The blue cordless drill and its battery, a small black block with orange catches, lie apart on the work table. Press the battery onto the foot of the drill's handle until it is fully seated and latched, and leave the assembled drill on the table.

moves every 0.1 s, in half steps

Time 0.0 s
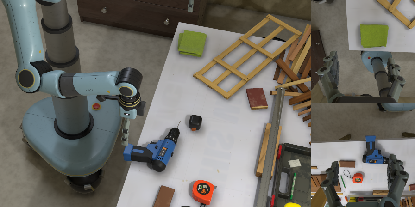C551 R489842497500600500524500597104e415804518 L547848663500600500476500403104e473815681

R500500500500500500460
R506500506502494499460
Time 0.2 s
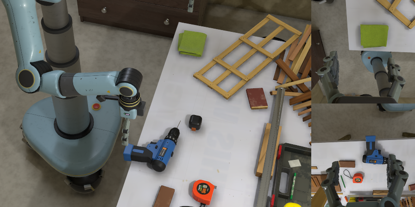C551 R489842497500600500524500597098e415804518 L547848663500600500476500403104e473815681

R518502515503486498460
R533504524503476498500
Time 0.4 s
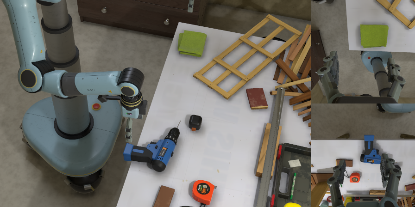C551 R492843499501600502518498598073e416805519 L547848663500600500476500403104e473815681

R544504532505468497500
R549506536505464497500
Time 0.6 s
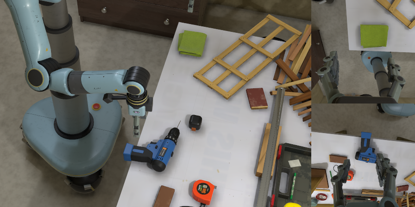C551 R497843502501600504506496600063e421806522 L547848663500600500476500403104e473815681

R551506535506464494500 L498498501
R551506535506464494500
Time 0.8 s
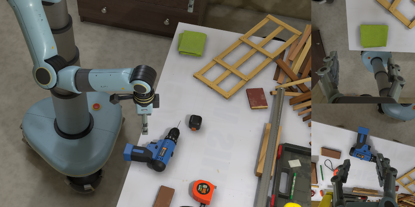C551 R502844505502600506493494600063e426807526 L547848663500600500476500403104e473815681

R548506534504464495500
R549506536504462495500
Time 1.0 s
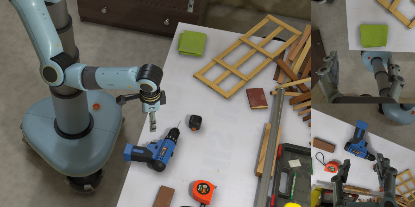C551 R507845509503600508480492598063e431808529 L547848663500600500476500403104e473815681

R551506535504462495500
R551504535504462495500
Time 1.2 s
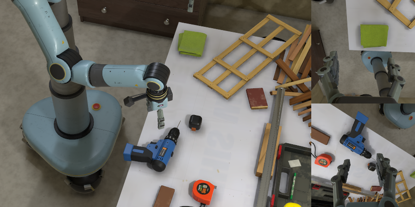C551 R512846513503599511466491594063e436807533 L547848663500600500476500403104e473815681

R551504535503464493500 L500500500
R549504536501464495500
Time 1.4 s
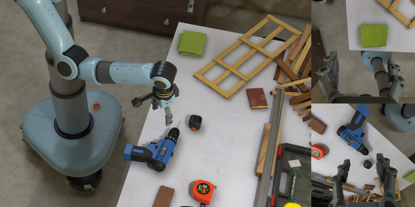C551 R518846516503599512454491588063e441806536 L547848663500600500476500403104e473815681

R549506536501464495500
R549504536501462495500
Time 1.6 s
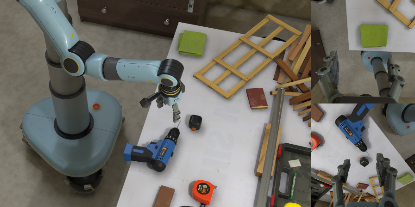C551 R523847520503599513443491581063e446805539 L547848663500600500476500403104e473815681

R549504536501462495500
R547504535501464495500
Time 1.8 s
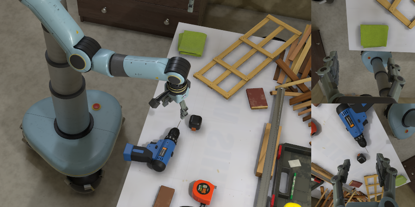C551 R528848524503599514432491573063e451803542 L547848663500600500476500403104e473815681

R545504536500464496500
R545504536499464494500
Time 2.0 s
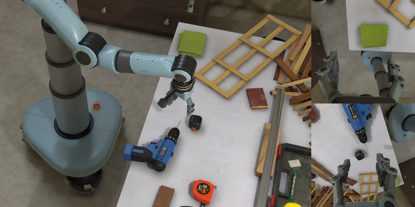C551 R533848527502599515423492563063e455801545 L547848663500600500476500403104e473815681

R546502538499462494500
R546502538499462494500
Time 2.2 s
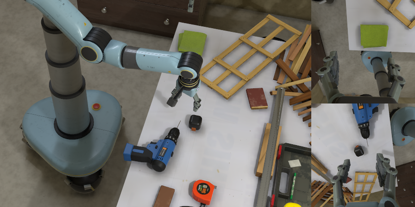C551 R537849531502599515415494552063e460799548 L547848663500600500476500403104e473815681

R544502539499464494500
R539504535498466492500
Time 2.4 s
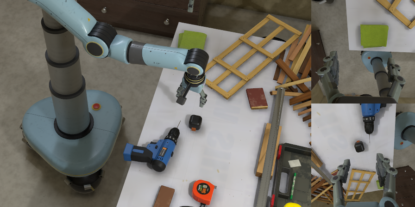C551 R542849535502599515409496541063e464795550 L547848663500600500476500403104e473815681

R535504531498470492500
R527502526497476495500
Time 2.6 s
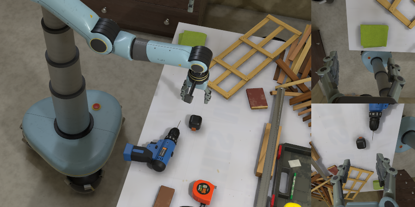C551 R545850538503599514405498531063e466793552 L547848663500600500476500403104e473815681

R518502519498484497500
R512502512499490498500
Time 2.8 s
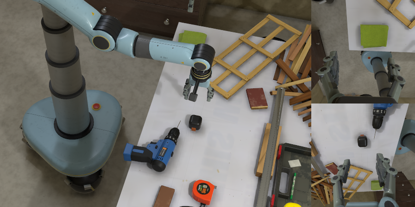C551 R547850540503599514403499526063e468791554 L547848663500600500476500403104e473815681

hold
hold
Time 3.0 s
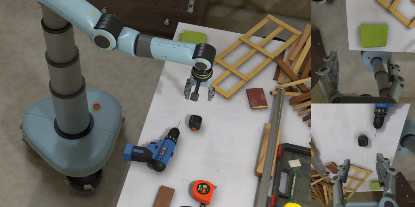C551 R547850540503599513403499525063e469790554 L547848663500600500476500403104e473815681

hold
R498498501
hold
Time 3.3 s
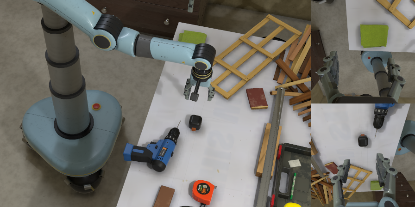C551 R547850540503599513403499525063e469790554 L547848663500600500476500403104e473815681

R500504500 L498504501
R499516498e499518498 L498514501e500516500
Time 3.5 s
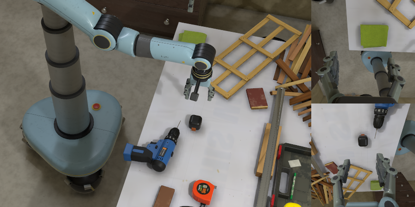C551 R547850540503599513403499525063e469790554 L547848663500600500476500403104e473815681

R499530498e497536499 L498530501e500532500
R497546499e497550499 L500544500e500544500
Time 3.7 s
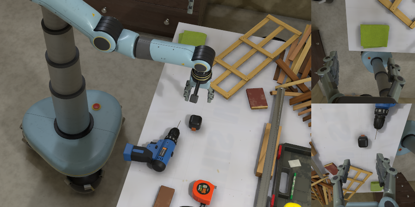C551 R547853540503599513403499525063e469794554 L547852663500600500476500403104e473818682

R500552500e500548500 L500554500e497546499
R500554500e500548500 L499554498e497548499
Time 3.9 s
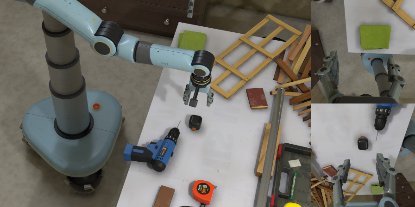C551 R547859540503599513403499525063e469799554 L547857663500600500476500403104e473823682

R500550500e500550500 L497550499e497548499
R500546500e500550500 L500546500e500548500
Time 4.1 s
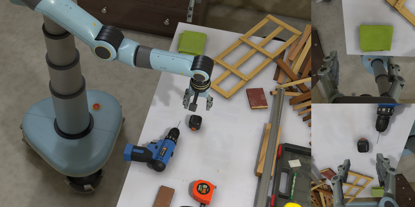C551 R547864540503599513403499525063e469803554 L547862663500600500476500403104e473828681

R498544501e498552501 L498544501e500546500
R498542501e498550501 L498544501e500546500
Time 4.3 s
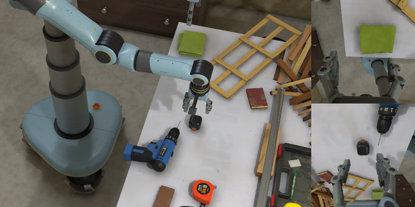C551 R547869540503599513403499525063e469809554 L547867663500600500476500403104e473833682

R500540500e500548500 L498542501e502544499
R500542500e500548500 L500542500e502546499
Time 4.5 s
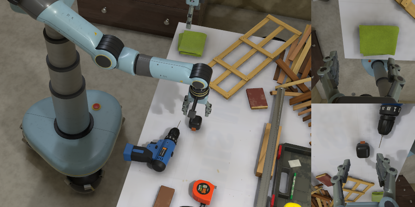C551 R547873540503599513403499525063e469814554 L547872663500600500476500403104e473838682

R500540500e499550498 L500540500e502546499
R500532500e497552499 L500532500e504544500
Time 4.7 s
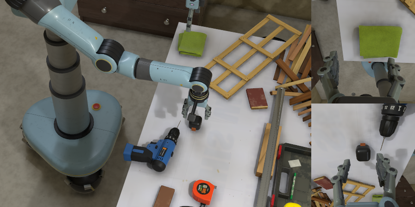C551 R547878540503599514403499525063e469819554 L547876663500600500476500403104e473842682

R500516500e499536498 L500516500e504530500
Re499514498
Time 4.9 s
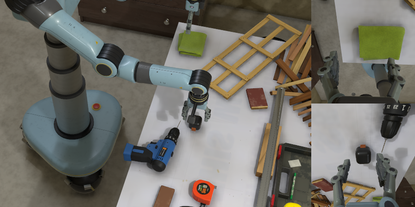C551 R547880540503599513403499525063e469823554 L547878663500600500476500403104e474846681

hold
hold
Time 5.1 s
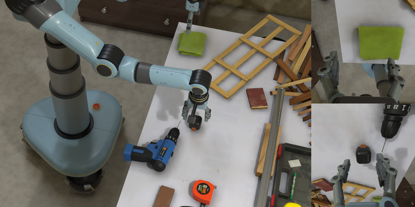C551 R547880540503599513403500525063e469823554 L547878663500600500476500403104e474846681

hold
R500504500
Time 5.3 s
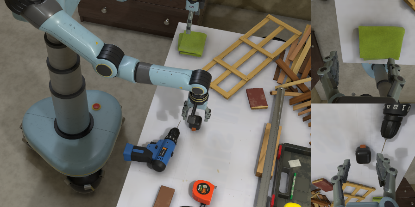C551 R547880540503599514403499525063e469823554 L547878663500600500476500403104e474846681

R499520503
R499538505500498500500
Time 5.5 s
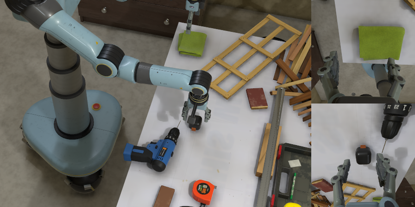C551 R547881540503599513403499525063e469823554 L547878663500600500476500403104e474846681

R500548507
R502546508
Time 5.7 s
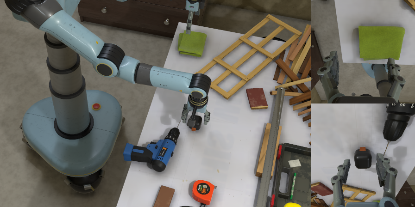C551 R547887541502599514403499524063e469823554 L547878663500600500476500403104e474846681

R501538506
R499530505
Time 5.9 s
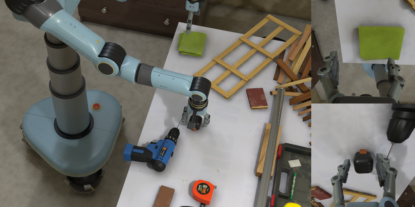C551 R548891541502599514403499524063e470822555 L547878663500600500476500403104e474846681

R500518504
R502510503
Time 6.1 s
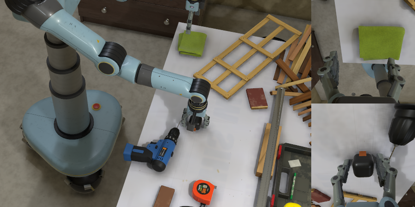C551 R548893542502599514403499524063e471821555 L547878663500600500476500403104e474846681

R501504502
hold
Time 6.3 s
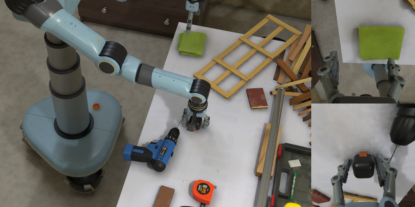C551 R548894542503599514403499524063e471821555 L547878663500600500476500403104e474846681

hold
R500500500499500498460
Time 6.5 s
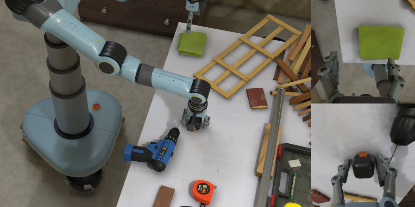C551 R548894542503599514403499524063e471821555 L547878663500600500476500403104e474846681

R500500500499500498460
R500498500500500500460
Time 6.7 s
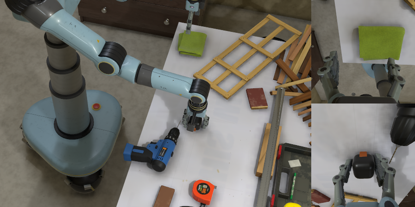C551 R548894542503599513403500524049e470822555 L547878663500600500476500403104e474846681

R498498501500500500460
R498498501500500500490
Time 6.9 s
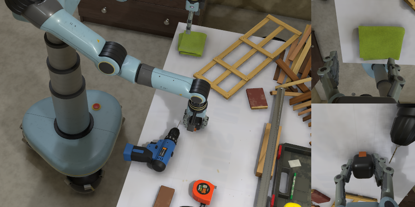C551 R548894542503599513403500524045e471821555 L547878663500600500476500403104e474846681

R500498500500500500490
R500498500500500500490
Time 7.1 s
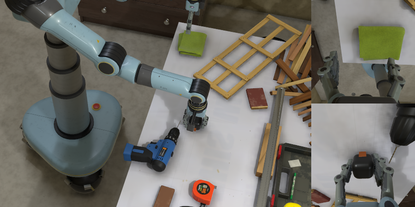C551 R548894542503599513403500524045e471821555 L547878663500600500476500403104e474846681

hold
hold
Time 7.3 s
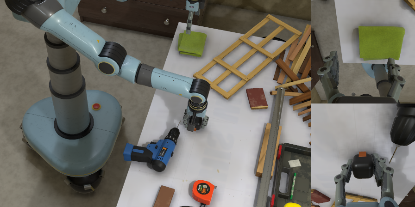C551 R548894542503599513403500524045e470822555 L547878663500600500476500403104e474846681

hold
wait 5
R502486499505500492500
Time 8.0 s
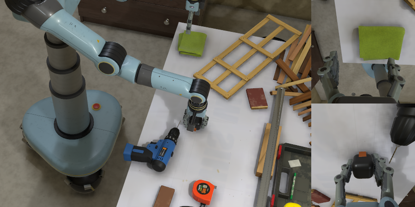C551 R548894542503599513403500524045e471821555 L547878663500600500476500403104e474846681

R503474501510500482500
R495464499511500472500
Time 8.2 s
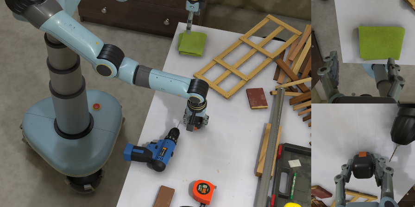C551 R549891542509598516403505524045e467825554 L547878663500600500476500403104e474846681

R483456499510500466500
R468450498511502463500
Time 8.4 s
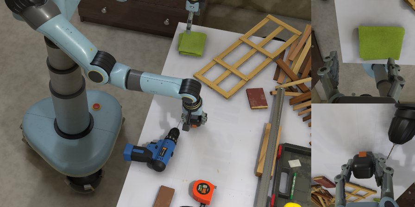C551 R547887542520596519404515525045e459834554 L547878663500600500476500403104e474846681

R453448495508506463500
R437454496506510464500
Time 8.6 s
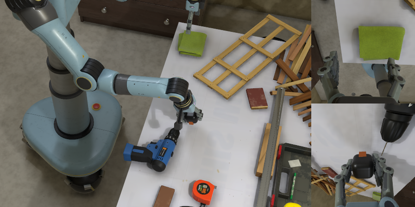C551 R543882541533592521408527527045e448841552 L547878663500600500476500403104e474846681

R427460495506514464500
R421470493506518466500
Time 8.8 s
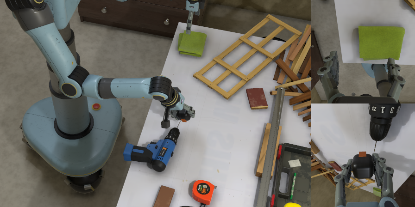C551 R536877541546587520413538532045e435847549 L547878663500600500476500403104e474846681

R420480491507522468500
R423490488506524471500
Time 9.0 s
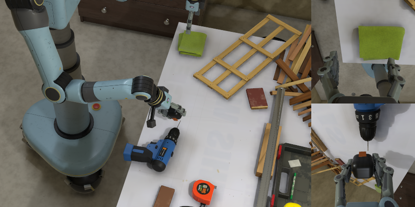C551 R527875540557580518421547539045e420851546 L547878663500600500476500403104e474846681

R424496485506526471500
R424502482505524469500
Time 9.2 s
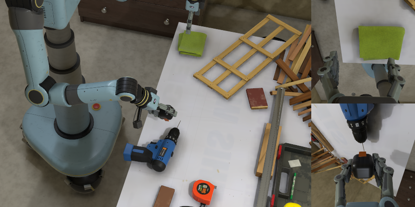C551 R520875538566574514430554547045e406851543 L547878663500600500476500403104e474846681

R425508480503522466500
R424512478498516466500
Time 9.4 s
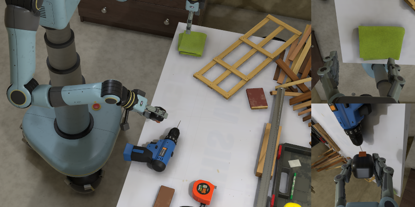C551 R512875536575566509440560553045e391849540 L547878663500600500476500403104e474846681

R423514481494512466500
R427512483487506466500
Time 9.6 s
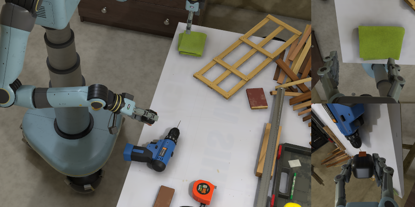C551 R504877534582557505450568554045e378845537 L547878663500600500476500403104e474846681

R432510484482500466500
R440510485478498471500
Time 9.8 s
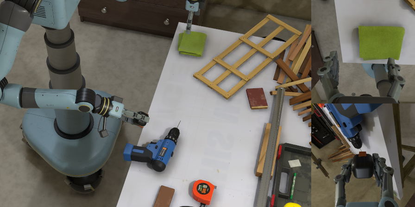C551 R497878533588547501459576550045e368840536 L547878663500600500476500403104e474846681

R446510483477496474500
R456508484477498477500
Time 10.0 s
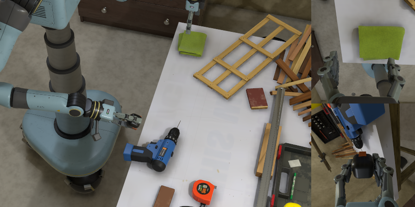C551 R492879531592538499466584543045e362836536 L547878663500600500476500403104e474846681

R461508481476498479500
R468508482477498481500
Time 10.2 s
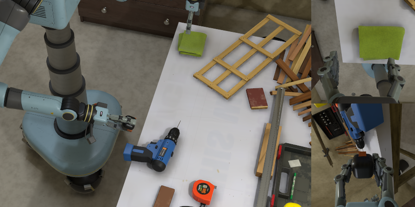C551 R487880529595531497472589535045e359834536 L547878663500600500476500403104e474846681

R470510476477500481500
R469514467473502479500
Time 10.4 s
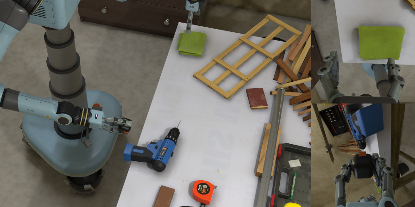C551 R484881527597524496478593528045e357833537 L547878663500600500476500403104e474846681

R468522461471502478500
R471530455470504476500
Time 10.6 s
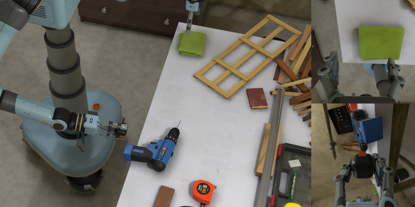C551 R481883523598516493485597518045e356834538 L547878663500600500476500403104e474846681

R473534451471504475500
R478538451477504477500
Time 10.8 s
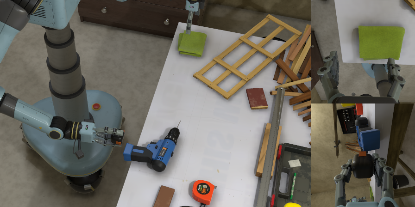C551 R478886518599507491494600508045e358836540 L547878663500600500476500403104e474846681

R483538456482502481500
R491532468488502484500
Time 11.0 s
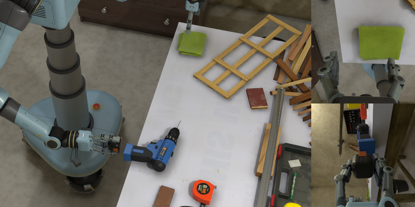C551 R476890513600499490502600501045e363839541 L547878663500600500476500403104e474846681

R495522480494500490500
R498512489
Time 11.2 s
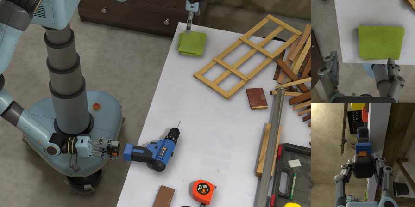C551 R475893511599494491506600498045e366842542 L547878663500600500476500403104e474846681

R500502496499500498500
hold
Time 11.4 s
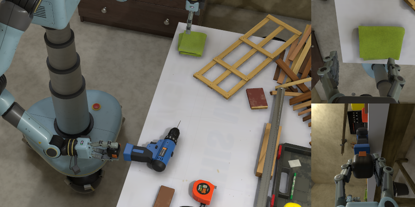C551 R475894510599494491506600498045e367842542 L547878663500600500476500403104e474846681

hold
R507496500500502500500
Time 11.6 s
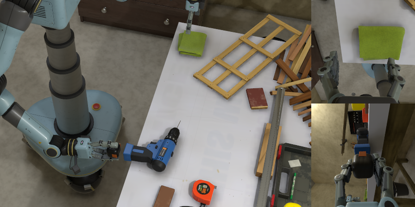C551 R475893511599493491507600498045e367842542 L547878663500600500476500403104e474846681

R515494498
R520494498503502501500
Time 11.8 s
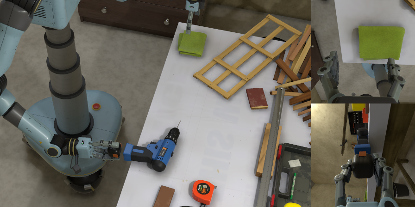C551 R477893510599493490507600498045e368843542 L547878663500600500476500403104e474846681

R517496497503502501500
R512496497500502500500
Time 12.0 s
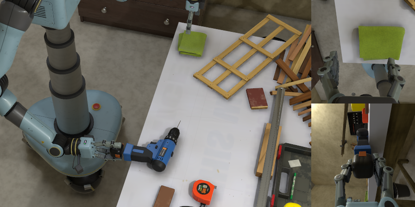C551 R478893510599494489506600499045e368843542 L547878663500600500476500403104e474846681

R510496497
R510498497
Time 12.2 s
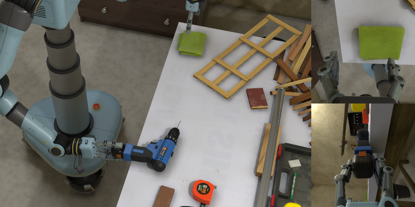C551 R479893510599494489506600498045e369843542 L547878663500600500476500403104e474846681

R511498498
R511498498
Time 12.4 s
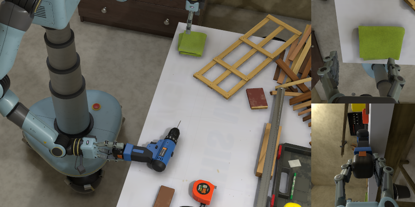C551 R480893510599494489506600498045e370844542 L547878663500600500476500403104e474846681

R512496497
R511496496
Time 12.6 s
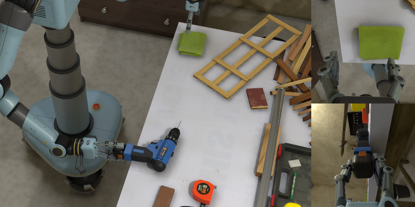C551 R481893510599494489506600498045e370844542 L547878663500600500476500403104e474846681

R510496497
R503496498
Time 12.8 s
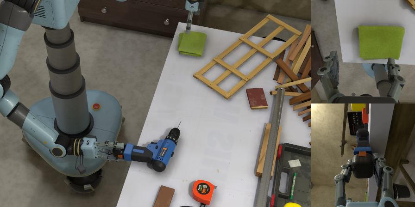C551 R481893510599494489506600498045e370844542 L547878663500600500476500403104e474846681

R495496499
R491498501
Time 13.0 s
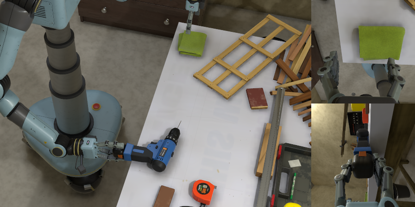C551 R481893510599494489506600498045e370844542 L547878663500600500476500403104e474846681

R488498503
hold
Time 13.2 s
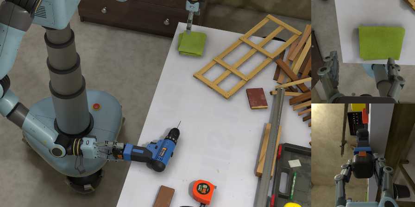C551 R480893510599494489506600498045e369843542 L547878663500600500476500403104e474846681

hold
hold
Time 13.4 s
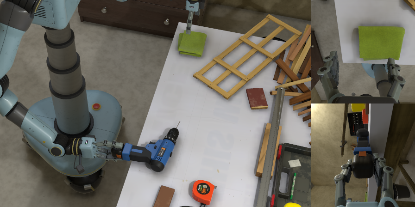C551 R479893510599494489506600498045e369843542 L547878663500600500476500403104e474846681

hold
R497498499500500500520
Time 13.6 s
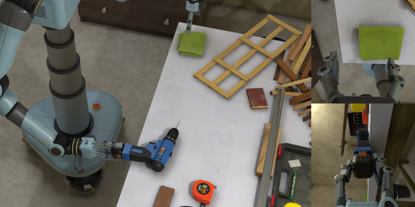C551 R479893510599494489506600498045e369843542 L547878663500600500476500403104e474846681

hold
hold
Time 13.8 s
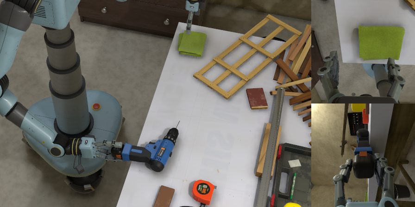C551 R479892510599494489506600498057e369843542 L547878663500600500476500403104e474846681

hold
hold
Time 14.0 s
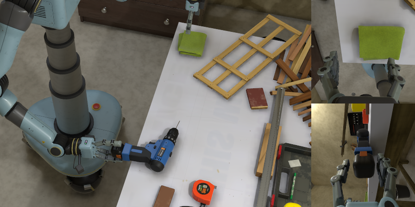C551 R479892510599494489506600498065e369843542 L547878663500600500476500403104e474846681

hold
R497500502
R479500503
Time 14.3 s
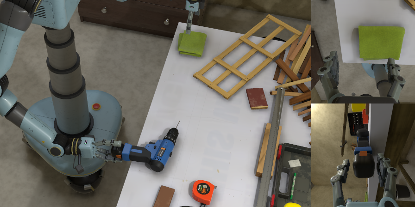C551 R478892510599494489506600498065e368843542 L547878663500600500476500403104e474846681

R455500506
R423500508
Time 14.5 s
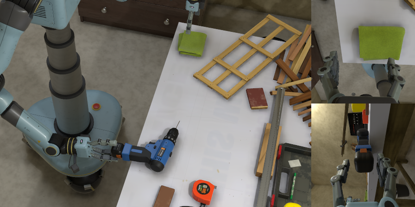C551 R473893510599494489506600498065e366842542 L547878663500600500476500403104e474846681

R407494511
R417480510
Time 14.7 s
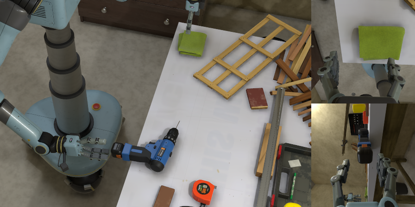C551 R463892512599494488505600498065e359838541 L547878663500600500476500403104e474846681

R444466508
R474474504
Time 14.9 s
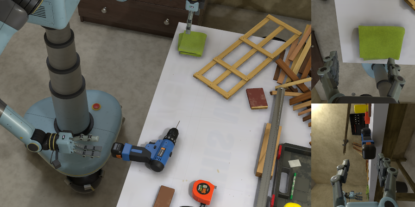C551 R458888512599494489505600498065e354833540 L547878663500600500476500403104e474846681

R491488501
hold
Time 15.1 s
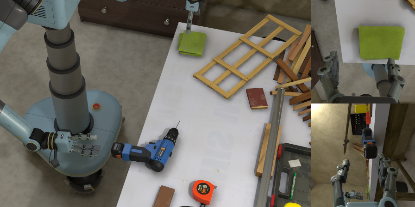C551 R458888512599494489506600498065e353831539 L547878663500600500476500403104e474846681

hold
hold
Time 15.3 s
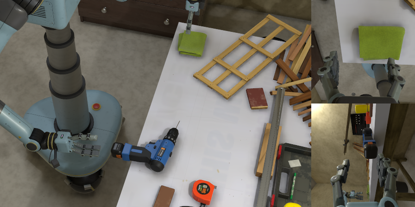C551 R458888512599494489506600498065e353831539 L547878663500600500476500403104e474846681

hold
hold
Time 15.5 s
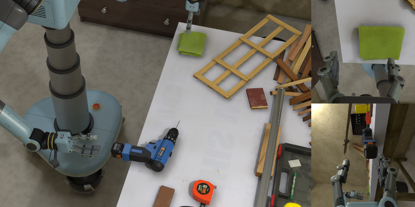C551 R458888512599494489506600498065e353831539 L547878663500600500476500403104e474846681

hold
hold
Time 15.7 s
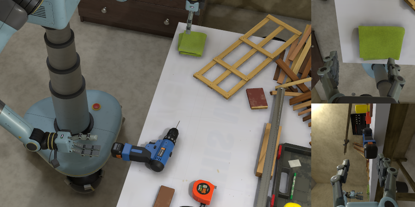C551 R458888512599494489506600498065e353831539 L547878663500600500476500403104e474846681

done
